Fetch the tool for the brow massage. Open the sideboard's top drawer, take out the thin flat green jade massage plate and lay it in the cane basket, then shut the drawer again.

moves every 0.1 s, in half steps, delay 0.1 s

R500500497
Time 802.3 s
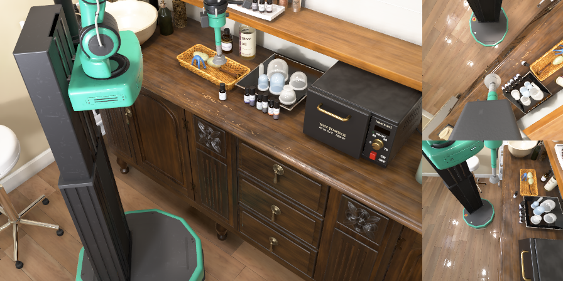C543 R492710564501600498488502599040e429594550

R500502497
R500510497e500512500
R500522497e498524499
R500532497e498536499
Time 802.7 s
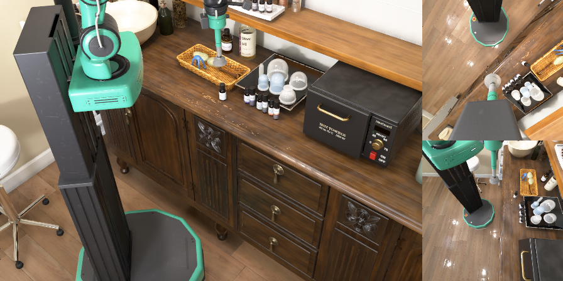C543 R492713564501600498488502599040e429597550

R500540497e500540500
R498548499e504542501
R498550499e506542502
R500544497e502540501
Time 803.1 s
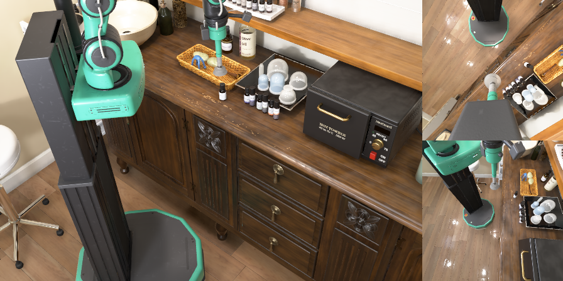C543 R492723564501600498488502599040e430606550

R500538497e500540500
R500538497e500540500
R500540497e500540500
R500538497e498540499
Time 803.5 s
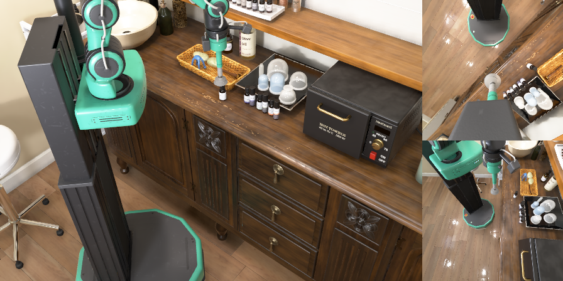C543 R492732564501600498488502599040e430615550

R500538497e498540499
R498538499e500540500
R498540499e500540500
R500538497e500540500
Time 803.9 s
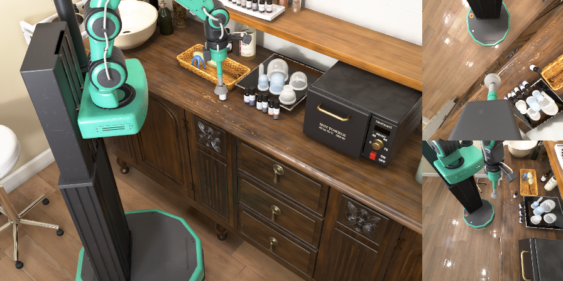C543 R492741564501600498488502599040e430624550

R500538497e500540500
R501538498e500540500
R500540497e500540500
R498538499e498540499
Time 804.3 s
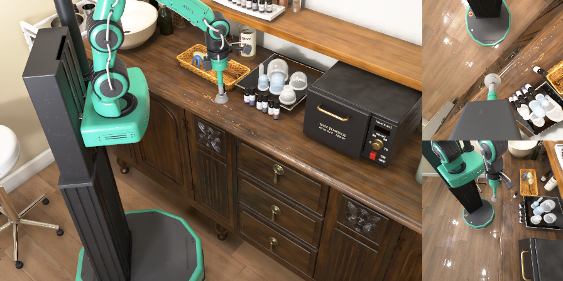C543 R492750564501600498488502599040e430633550

R498536499e497540500
R500530497e494540498
R500520497e494530498
R500510497e497516500
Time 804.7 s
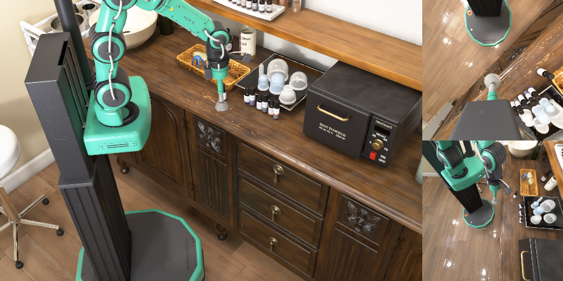C543 R492757564501600498488502599040e429641550

hold
hold
R501506496500506497500
R503512492501514496500
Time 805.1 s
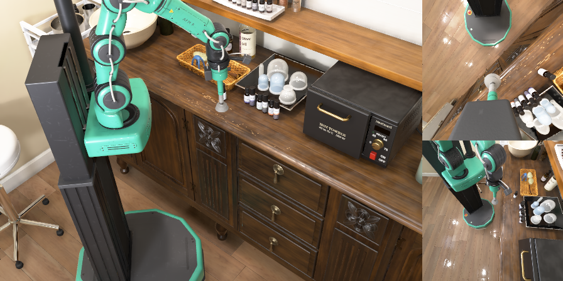C543 R492758564502600498490502599040e429641550

R506518489502520491500
R508522486501526488500
R509526484501532486500
R510528483502534484500
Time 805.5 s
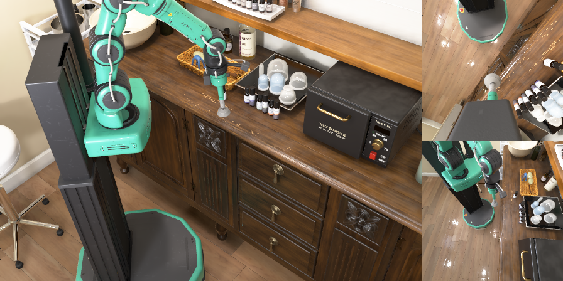C543 R494762562510599497509502600040e429642549

R509528482504534485500
R509530482505532486500
R512530481506532485500
R512530481508534486500
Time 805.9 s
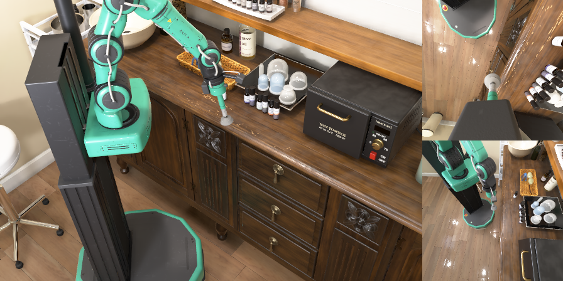C543 R497769558520598497534495594040e431642549

R510528483510534487500
R509528482511532486500
R510530480512530484500
R510530483514528485500
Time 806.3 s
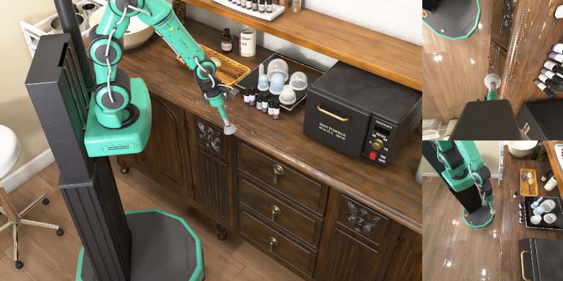C543 R499776554530595499555483582040e435644548

R510530483518528486500
R512528481521528486500
R513528480522526487500
R512528481524526488500
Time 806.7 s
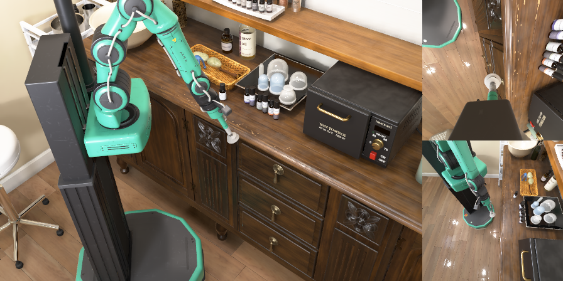C543 R501783551540592506568466565040e443647546

R509528484524526491500e535524476
R509526484525524494500e535528474
R508528486528524496500e540530467
R510528487530524497500e543532463
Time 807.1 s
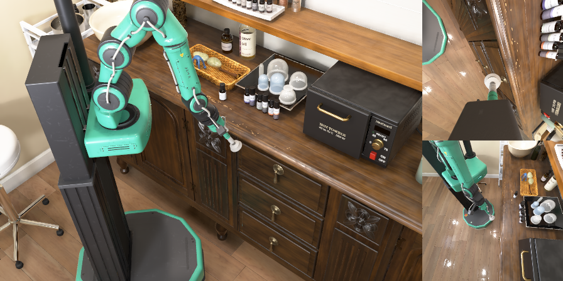C543 R503789549546587516577452542040e451653540

R510528487530522497500e542534461
R508528489528520499500e539536459
R507528490530520500500e538538456
R508526489530520500500e534540455
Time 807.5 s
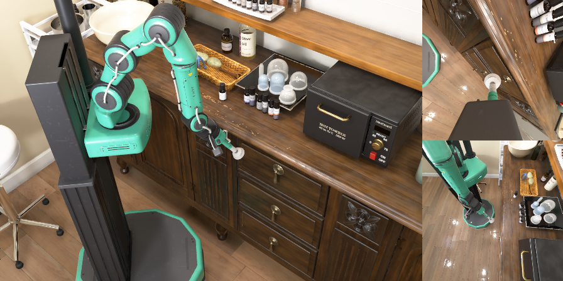C543 R506795547550582528582445517040e460660531

R507526490532520501500e531544453
R506526492532520501500e528546453
R506526492532518501500e526548452
R508526493530516503500e522550454
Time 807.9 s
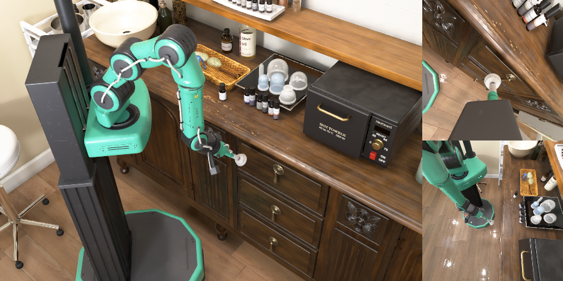C543 R507801545554575539583445491040e466671520

R508526493532516504500e519554454
R506526495533518502500e517558455
R508526496533516502500
R508526496532514504500
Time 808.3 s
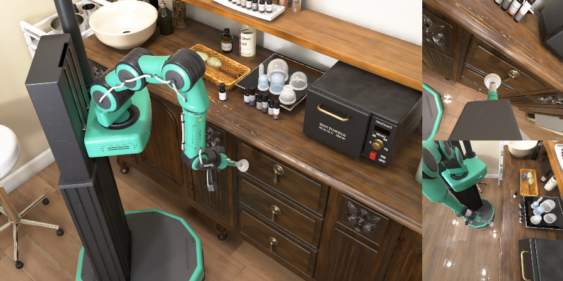C543 R509807544557565550582453467040e470683510

R510526497533514502500
R510524500533514502500
R510524503533514502500
R512524504535512504500
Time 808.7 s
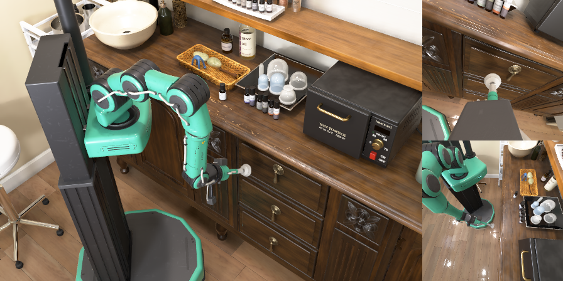C543 R512813544561553559579466448040e472697503

R512522507535510504500
R516518509536510502500
R518512513536508502500
R518508516536506502500
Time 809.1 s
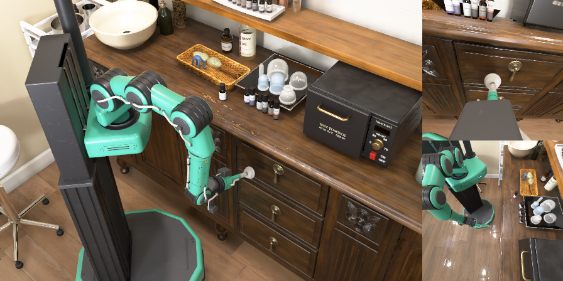C543 R515817546564537567575485436040e473712500

R517504518534504501500
R514502521536502499500
R516500519537502500500
R516498519536500499460
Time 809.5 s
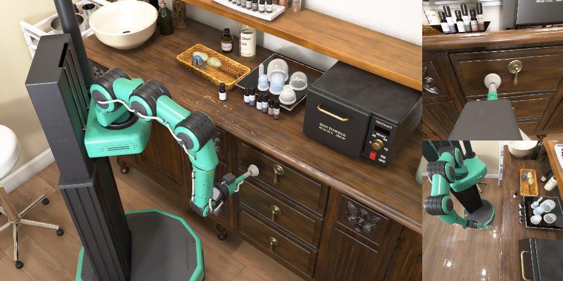C543 R519818550565518574574504433040e474726501

R514498518531500498500
R511500516527500500500
R512498517516500499500
R516498519506500499500
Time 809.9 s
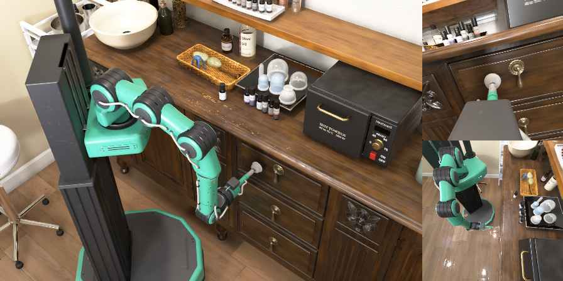C543 R522818554565503576575517436000e475736505

R516498519
R512500517
R507498510
hold
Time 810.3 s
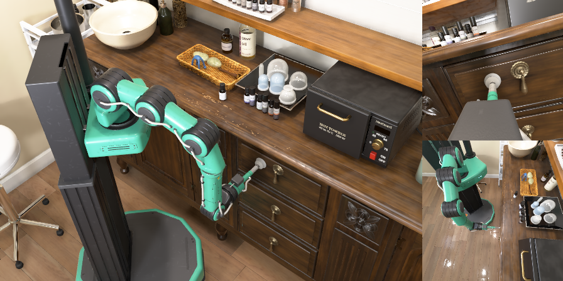C543 R525818558565503576575517436000e477737509

R500498500
hold
hold
hold
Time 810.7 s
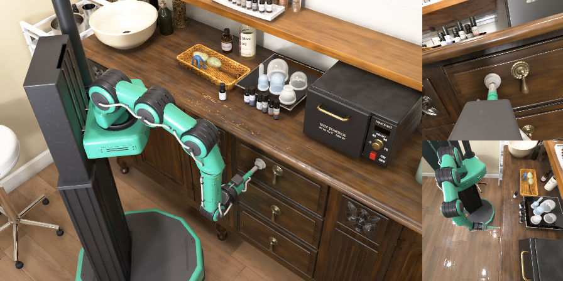C543 R525818557565503576575517436000e477737509

hold
hold
R493498492
R483498480
R469498464
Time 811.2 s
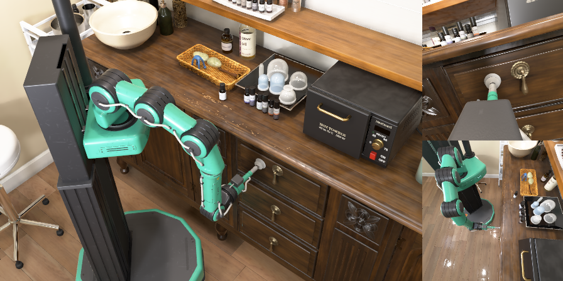C543 R524818556565503576575517436000e476737507

R461498455
R454500445
R449500439
R445500436
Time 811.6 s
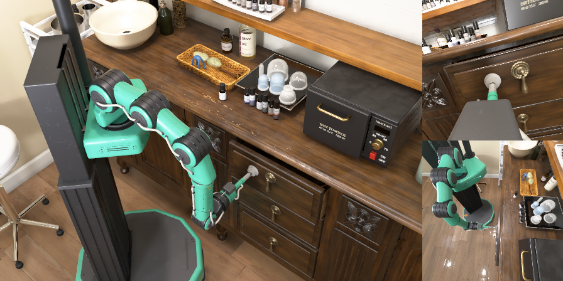C543 R515818546565503576575517436000e467737495

R445500436
R445500436
R445500436
R445500436
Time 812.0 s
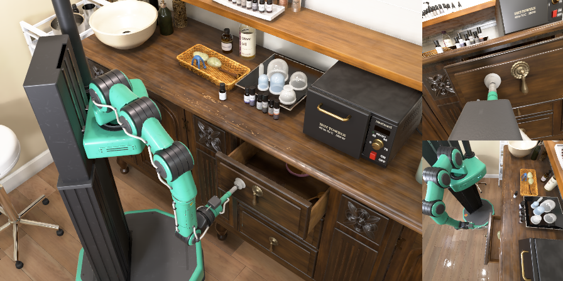C543 R502818531565502576575517436000e454737483

R445500436499502502500
R449500439
R452500441
R457500447
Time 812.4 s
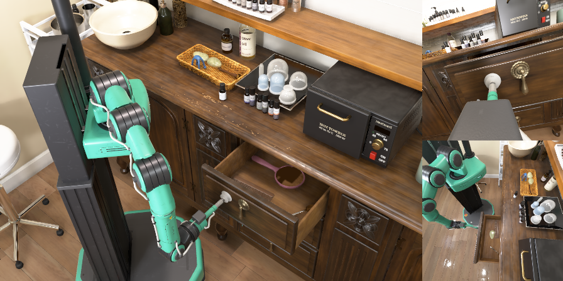C543 R490818517565502576575517436000e441737476

R464500458
R474500468
R483500480499500502530
R493500490
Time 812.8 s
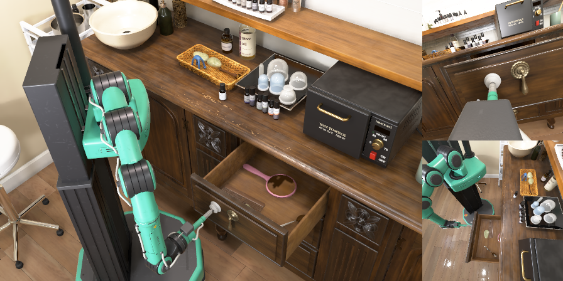C543 R483818508565502576575517436000e434738473

hold
hold
R498500499
hold
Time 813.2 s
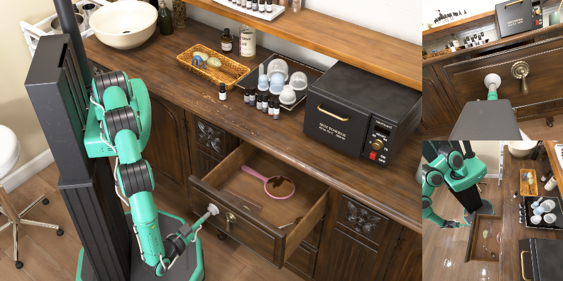C543 R482818508565503576575517436040e433738473

hold
hold
hold
hold
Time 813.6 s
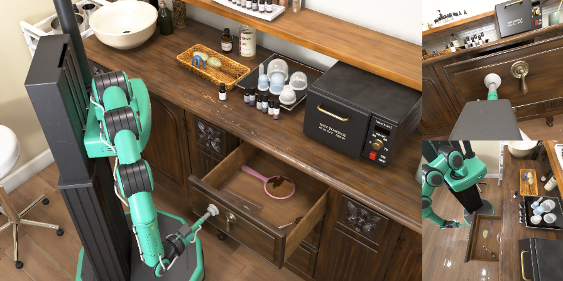C543 R482818507565503576575517436040e433738473

hold
R502498501
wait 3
R490498490499502502500
R480496477499504504500
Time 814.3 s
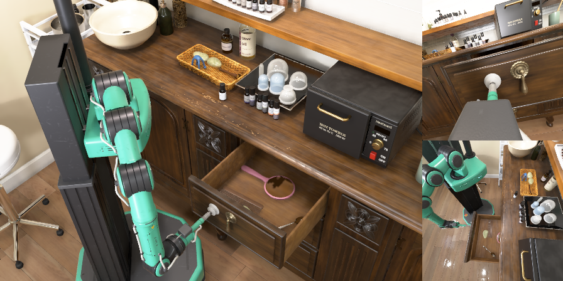C543 R482818507565504576574517435040e432738472

R474490471498510513500
R474484471497518520500
R482468474496522525500
R490454483498520529500
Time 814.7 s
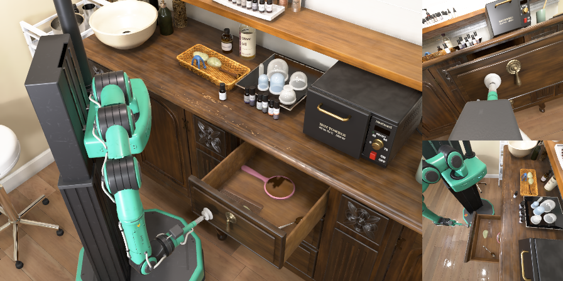C543 R477814500573514567563526426040e425726469

R500446487498520529500
R506444495500520527500
R511442498498522529500
R512444504498522529500
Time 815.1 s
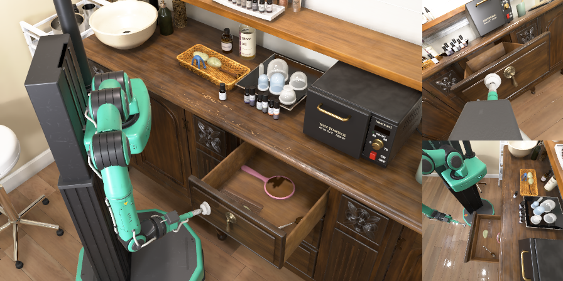C543 R477802498578532554542536417040e423701471

R519448512500520527500
R527454520500520527500
R537466528500520527500
R539478535500520527500
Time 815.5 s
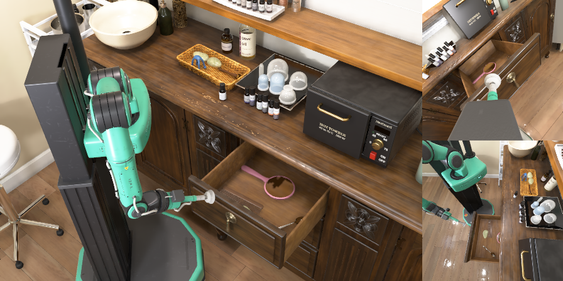C543 R483792502577550541520542412040e429679481

R540488540500520530500
R541496541500520530500
R541500541498522529500
R540500543497522528500
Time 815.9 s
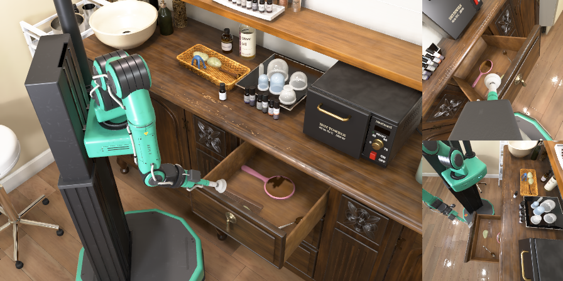C543 R492791511569567529495543410040e442666497

R540502543497522528500
R541506541498522526500
R540514537496524525500
R538524533495524526500
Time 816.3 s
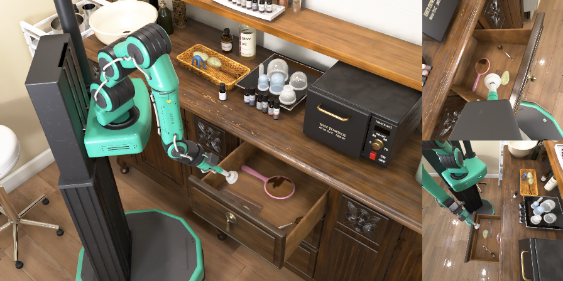C543 R501793520557581515471537412040e452659517

R532534527495524526500
R526540519495524526500
R517544510495524526500
R511548506495524526500
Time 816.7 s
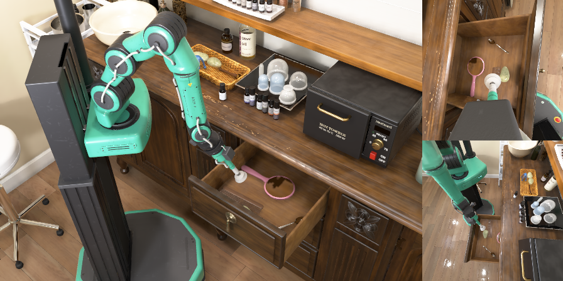C543 R507802525541591503449525418040e461662528

R504550501497522528500
R502548497500522527500
R502548494501524526500
R502552494501524526500
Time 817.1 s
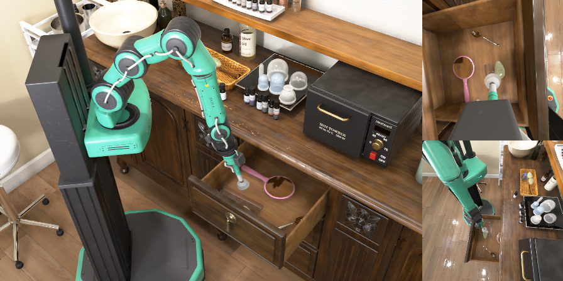C543 R508813525521598496431512428040e470670532

R500554493505524526500
R503556492508522523500
R502562491506516515500
R500564493504510508500
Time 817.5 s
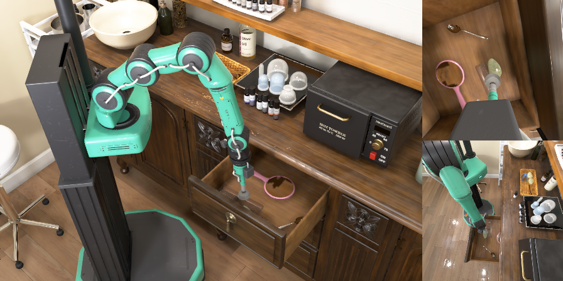C543 R508826523503600498420501441040e479683530

R499552494
R499538494
R500518497
hold
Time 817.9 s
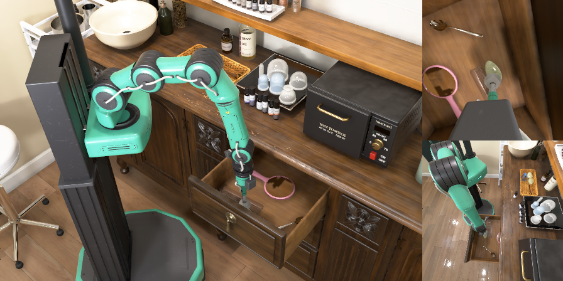C543 R508835522501600499419501442040e482691529

hold
R498498499
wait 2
R498498496
hold
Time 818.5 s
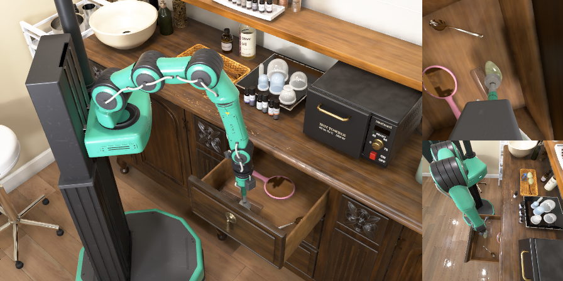C543 R508835522502600499419501442040e482691529

hold
hold
R495512496502500501460
R492524494503500502500
R492530494
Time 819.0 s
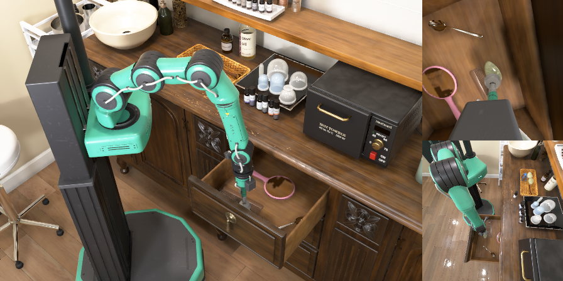C543 R508837522501600500419501442040e483694527

R495530496502500501500
R497524498
R498516499
R497508500
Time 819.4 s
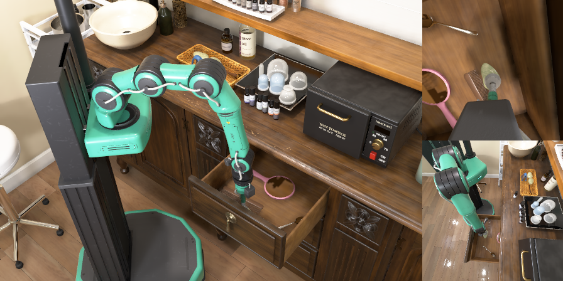C543 R507843521500600501418500442000e484698526

R498506499
hold
hold
R501506498499500502500
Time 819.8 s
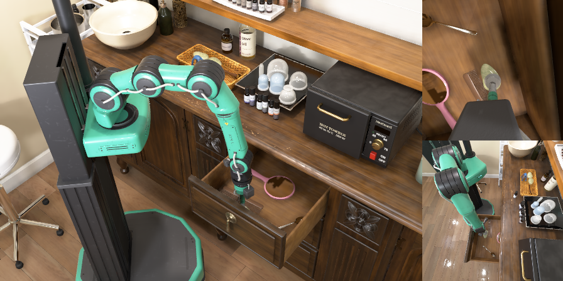C543 R507843521501600501418501442000e484699526

hold
hold
hold
hold
hold
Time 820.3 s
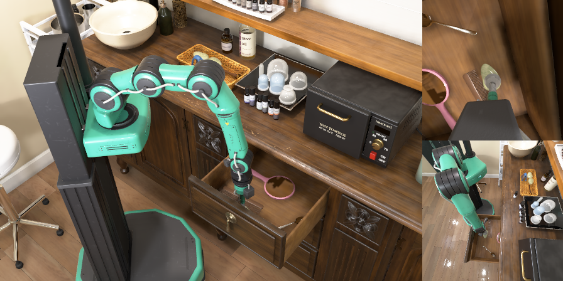C543 R507843521500600501418501442000e484699526

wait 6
R500484500498500499500
R502460501498500496500
R504432501498500493500
R503414502497498490500
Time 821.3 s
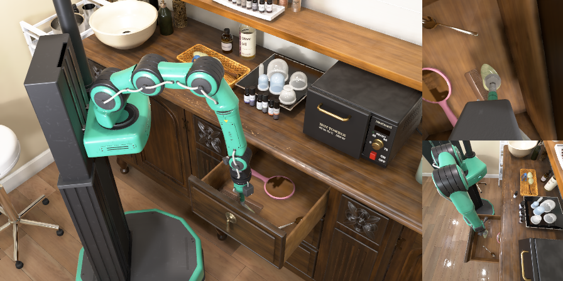C543 R507837521504600500418503442000e481690527

R503402502495498486500
R504396501495500484500
R504396501496502479500
R504398501495502476500
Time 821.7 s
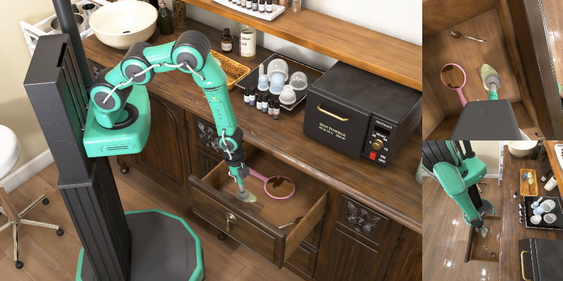C543 R508815522517598496419512442000e470670531

R506396502496502475500
R505398506498500473500
R508400516497498470500
R510406523496498472500
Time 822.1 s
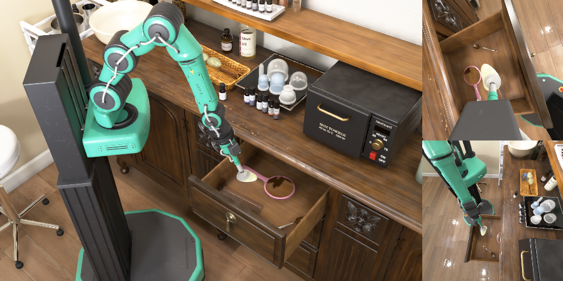C543 R508791524538592493423527442000e452653536

R510438517496500482500
R509470512497500490500
R509484514502498494500
R506484515502496494500
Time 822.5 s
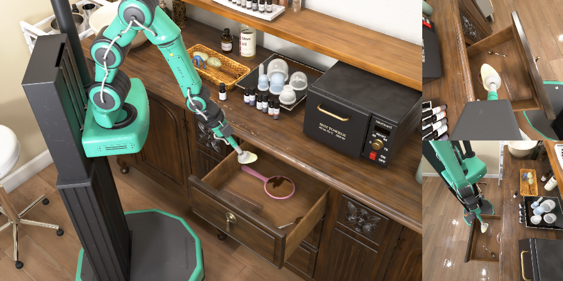C543 R509779529550586492428536440000e444648540

R504484511501498496500
R504486511501498496500
R506484512499498494500
R504484511499500494500
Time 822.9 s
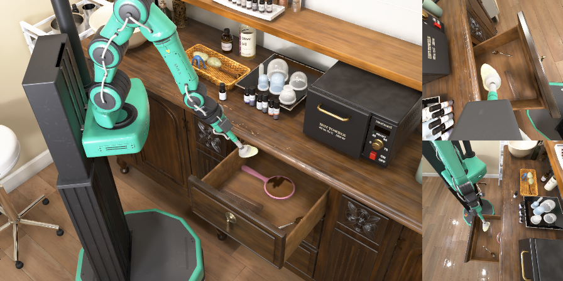C543 R510775532555583494432540439000e440647541

R506484509499500494500
R508478519500496493500
R512460547503492482500
R517444573506488475500
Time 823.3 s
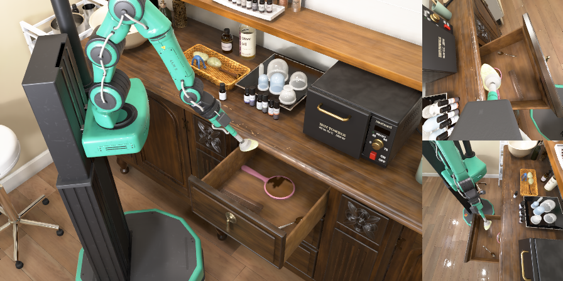C543 R511770537561579495436545438000e435645543

R518442586509486474500
R520448590511486476500
R520450593514486478500
R515454594516484485500
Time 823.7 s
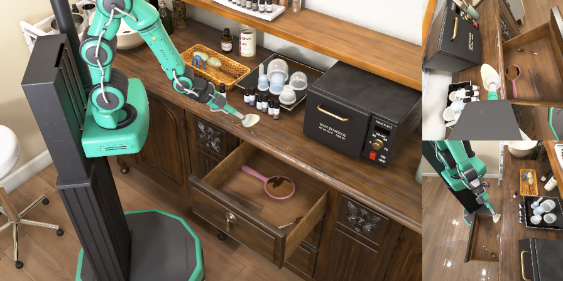C543 R515758556575566507453561436000e428643547

R509456597517484490500
R504462601518484493500
R497468603517486500500
R490474603517486508500
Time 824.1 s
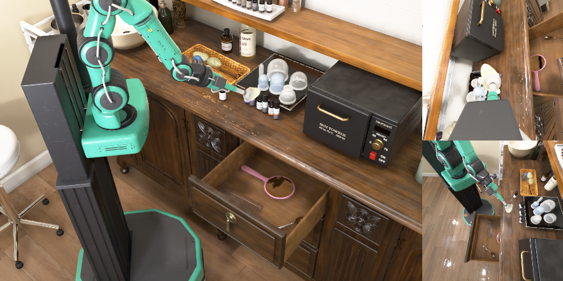C543 R515749577578558524465572440000e424642550

R485480604516486512500
R476488605515486516500
R469494607512488521500
R463502605508488526500
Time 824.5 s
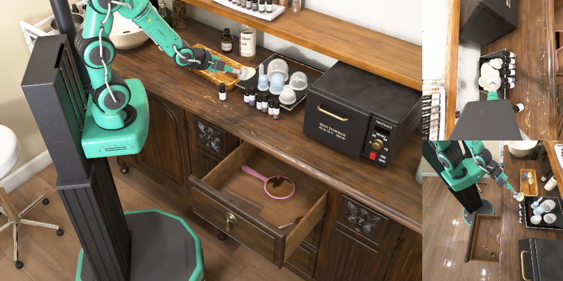C543 R511744600570561537463576446000e422641551

R457508603506490529500
R458512596504492531500
R458516586502494531500
R460514580497496530500
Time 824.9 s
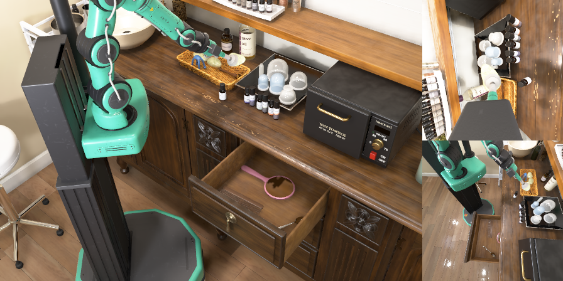C543 R502746621554572544451569446000e424642556

R457514583493498532500
R455514586489500534500
R456520585486502535500
R459530581485506534500
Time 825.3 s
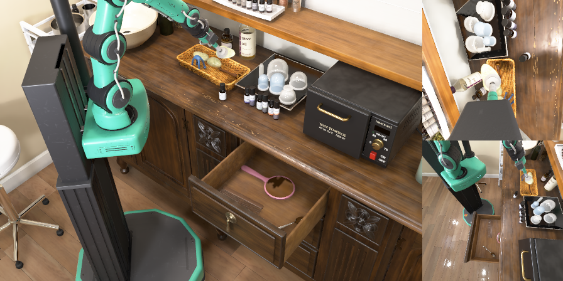C543 R492749638535585539437552443000e429645567

R469542564482510531500
R479556547480512530500
R490560530481514526500
R495560516482516521500
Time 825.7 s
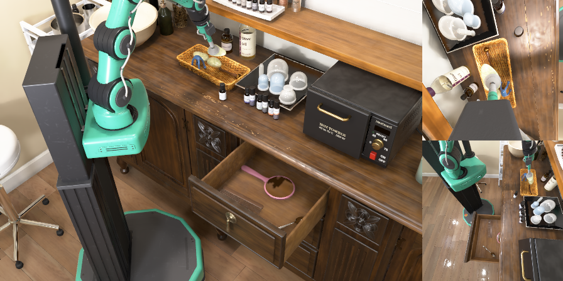C543 R486759651517596524423528443000e437654582

R498548509485514516500
R500534507489510512500
R502518504492506507500
hold
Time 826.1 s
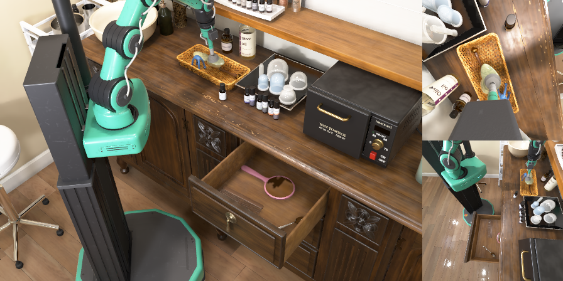C543 R485769653508599512415514449000e442660589

R502502501
hold
hold
hold
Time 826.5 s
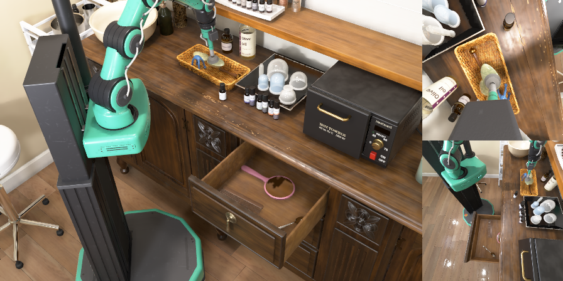C543 R485769652508599512415513449000e442660589

hold
R505502506
hold
hold
R503502502
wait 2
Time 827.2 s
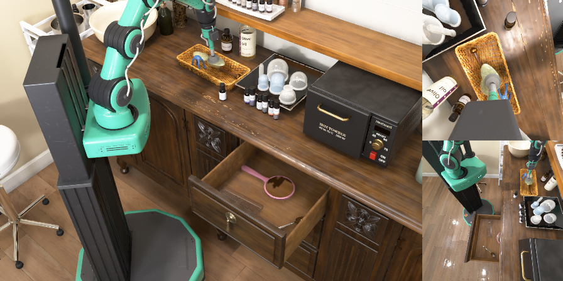C543 R486769653508599512415513449000e442661590

R500516503495500504500
R499532502492500507500
R499548502488498509500
R500554500487498510500
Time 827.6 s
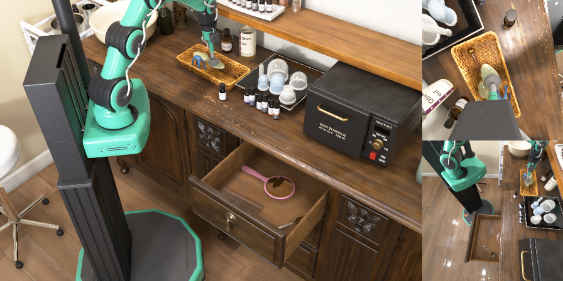C543 R486775653505600507415508448000e445666593

R500552500488500509500
R500544500491500506500
R502530501495500504500
R502520501498500503500
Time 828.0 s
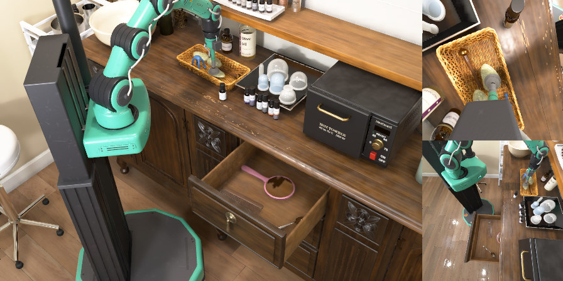C543 R485785653500600500415500448000e448673598

R502516501
R502514501
R502508501
hold
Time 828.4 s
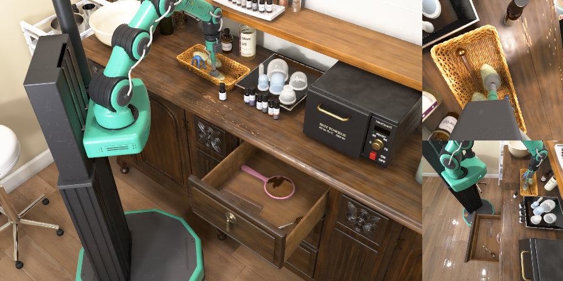C543 R486787653500600500415500448000e448674599

hold
R500506500499500502530
hold
hold
hold
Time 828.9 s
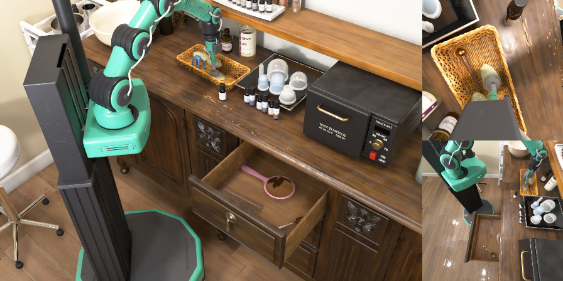C543 R486787653500600500415500448040e448675599

hold
hold
R498486493501500498500
R499472494505498496500
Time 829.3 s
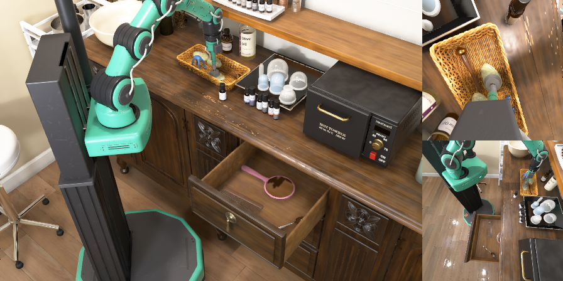C543 R486788653500600500415500448040e448673599

R501450496510498490500
R499430492515496484500
R497412490520494477500
R500404487522494474500
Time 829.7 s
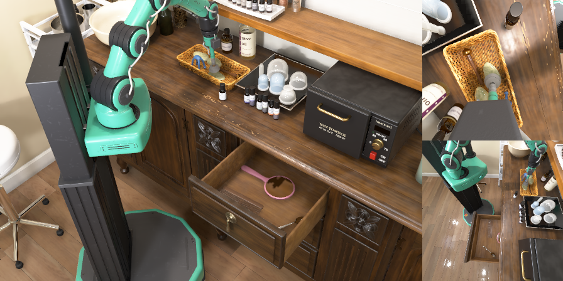C543 R486776652509599509417513446040e441660589

R510408473522494474500
R525422451520494473500
R542442431519498474500
R553468417516500475500
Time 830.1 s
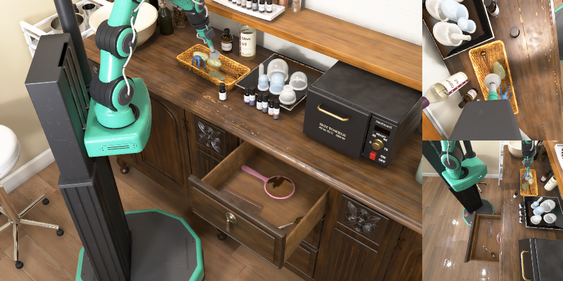C543 R489757645528592526424538447040e431647571

R557488411512500477500
R557496408510502477500
R560496407508502479500
R557494408508502479500
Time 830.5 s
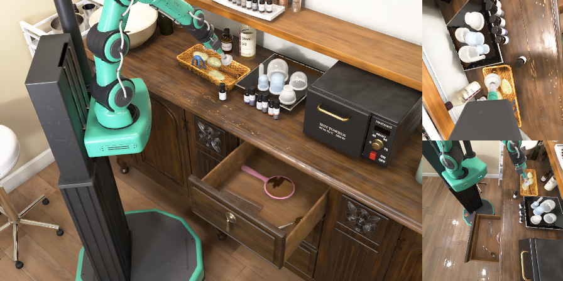C543 R501755625544583535432556452040e429644560

R561494406507504480500
R562494404506504482500
R562494401505504484500
R556494402504506485500
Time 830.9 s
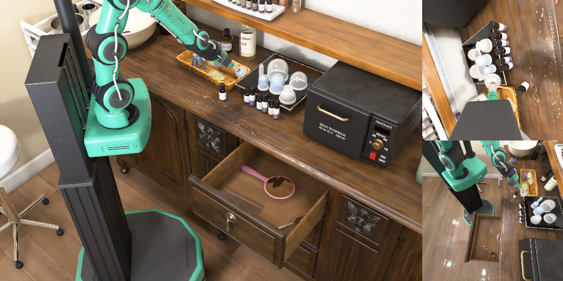C543 R514754606555574539440568457040e431643555

R551498399502506484500
R543500400501506486500
R537504395501506488500
R531508396500506490500
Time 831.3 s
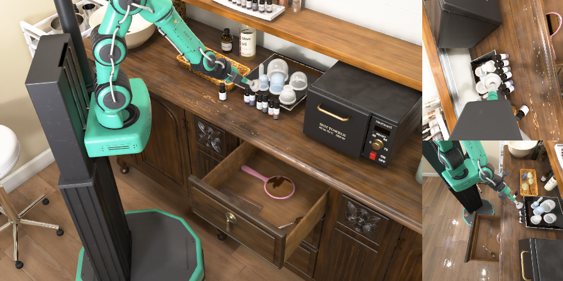C543 R525754584564567539446575461040e436644549

R523512392499506492500
R517514395500506493500
R508516393499506494500
R501520396498506496500
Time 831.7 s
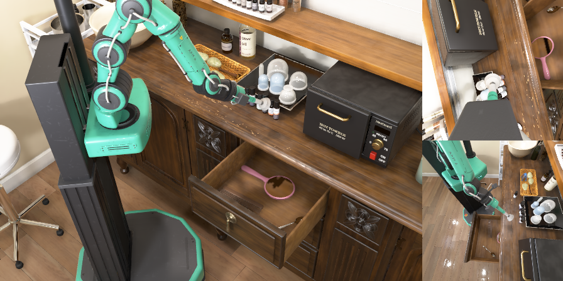C543 R529758561569563537449578464040e442647540

R494524395500506497500
R487526395500504497500
R479528399501504498500
R473530400501506498500
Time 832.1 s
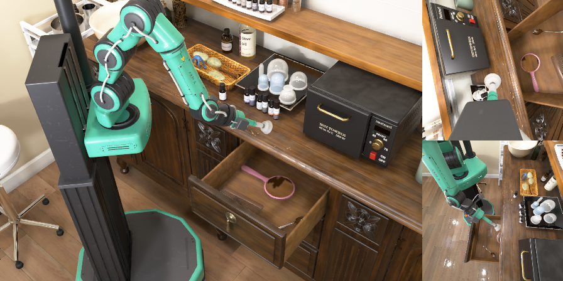C543 R527763538571561535449579465040e446651527

R468532403
R464532405500504500500
R460534407500506500500
R457536410500506500500
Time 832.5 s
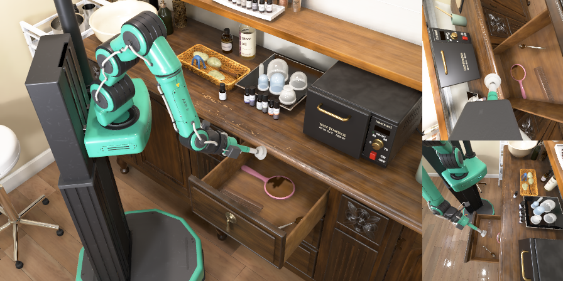C543 R520770517573560533449580468040e446657513

R457536410501504498500
R457534410500504497500
R456536409497506498500
R456536409
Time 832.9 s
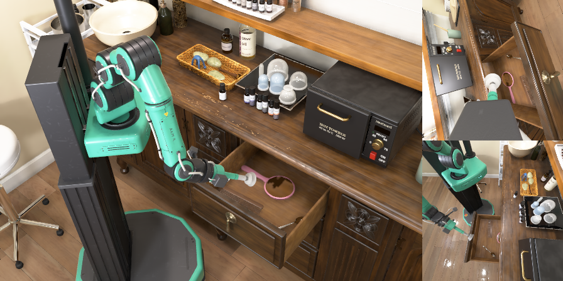C543 R510778497575558531450581470040e442665498

R458544413498504499500
R465556421498504499500
R471572436
R482584454499500502500
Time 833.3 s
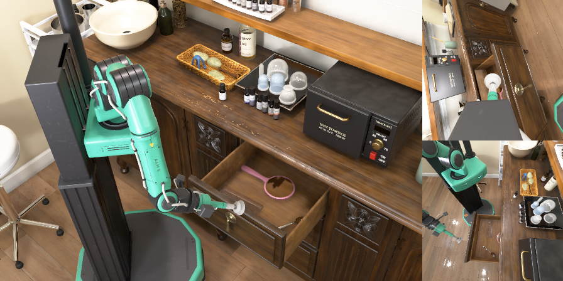C543 R502790478576558529450581470040e437678484

R492598471502498501500
R501604488503496500500
R509600504503492500500
R517588518503492500500
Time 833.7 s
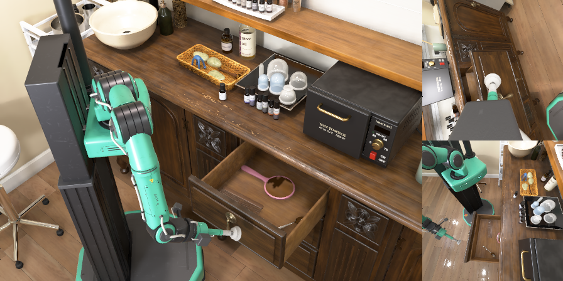C543 R500811473575557533451582471040e439700475

R525562526504494498500
R531526536501496498500
R531504538500498500500
R530498537
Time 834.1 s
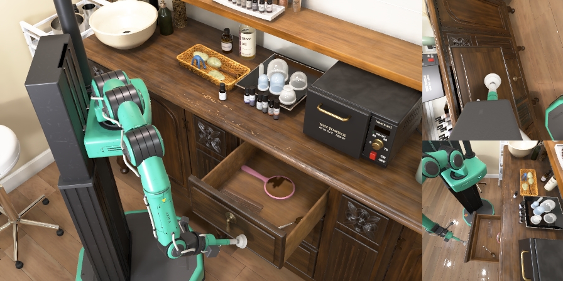C543 R506822479574555539454584470040e445709476

R533498540
R541498549
R549498565
R558500576
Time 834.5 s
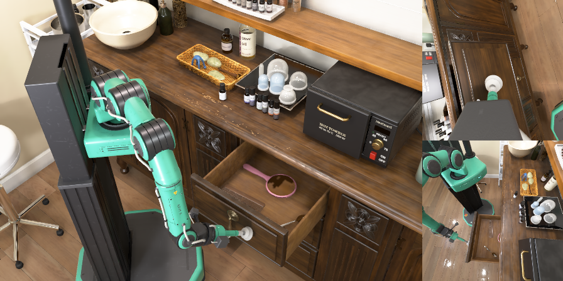C543 R514822488574555538454583470040e453708482

R564500581
R564500581
R565498579
R565498579
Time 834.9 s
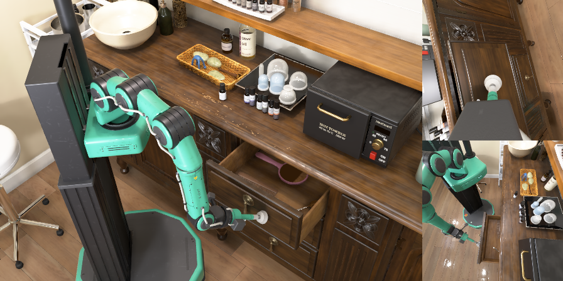C543 R528822504574555538453583470040e466707493

R565498579
R564498581
R557496573
R547496561
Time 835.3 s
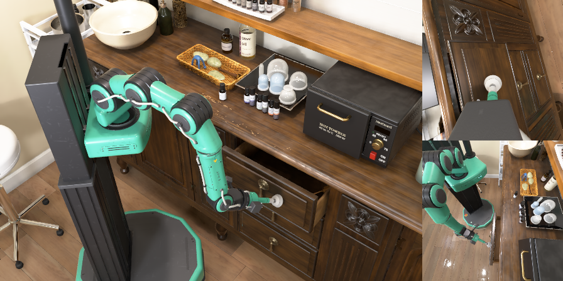C543 R542823521574555539453583470040e476707506

R541498549
R534498541
R526496532
R518496523
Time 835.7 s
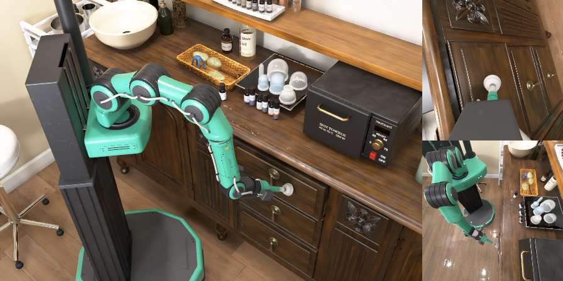C543 R550823530574555539453583470040e480708514

R514496515501500498500
R512496514
R510498513
R511498516
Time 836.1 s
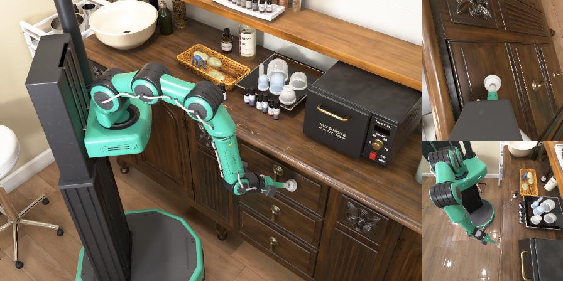C543 R553823533574555539454584471040e481709516

R509496512
R507494508
hold
R504496505
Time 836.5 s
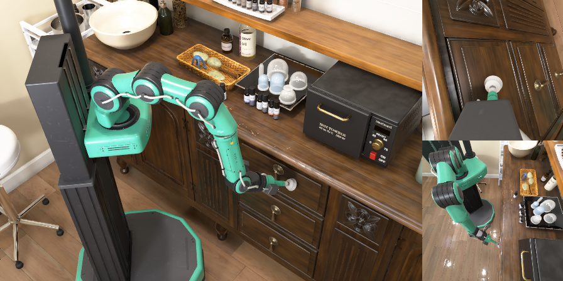C543 R554823535574555539453584471040e481709517

hold
R497496498
R485494484
R466486465
R447476450
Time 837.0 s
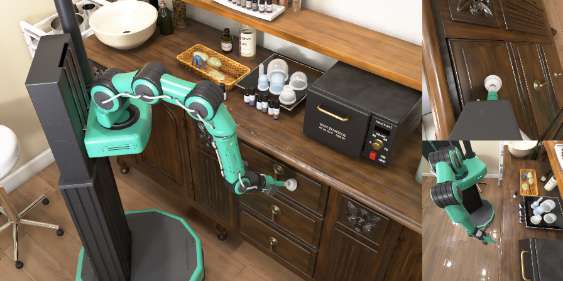C543 R551822532574555539454584471040e480707514

R437466445
R432458451
R442460461
R459472474
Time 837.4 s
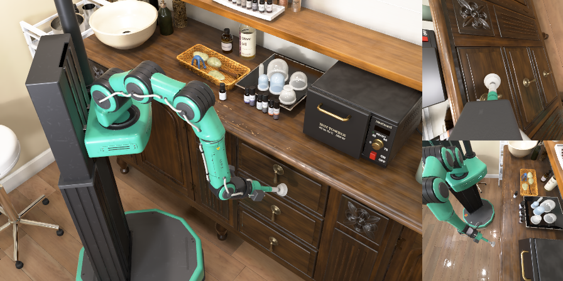C543 R538814521575555538454584471040e472698504

R475484486
R489492494
hold
hold
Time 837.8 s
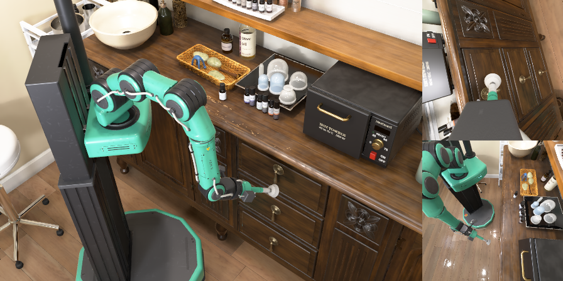C543 R533811519574555539454584471040e469696502

hold
hold
R498498499
R497496498
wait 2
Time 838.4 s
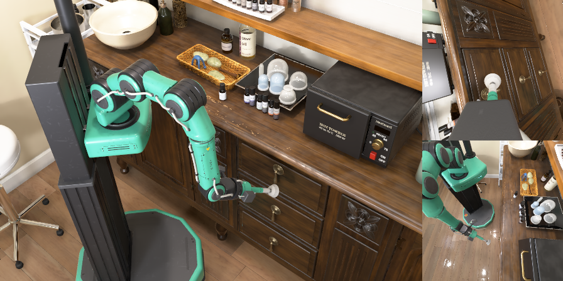C543 R533811518574555539454584471040e469695502

hold
hold
hold
hold
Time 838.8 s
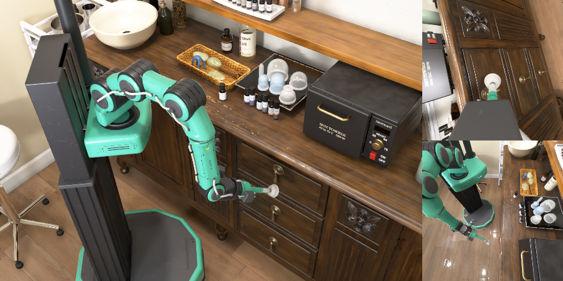C543 R533811518574555539454584471040e469695502

hold
hold
hold
hold
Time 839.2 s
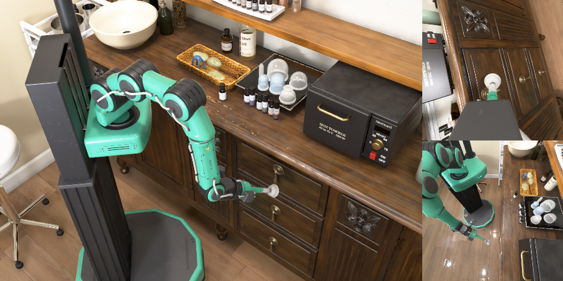C543 R533811518574555539454584471040e469695502

done
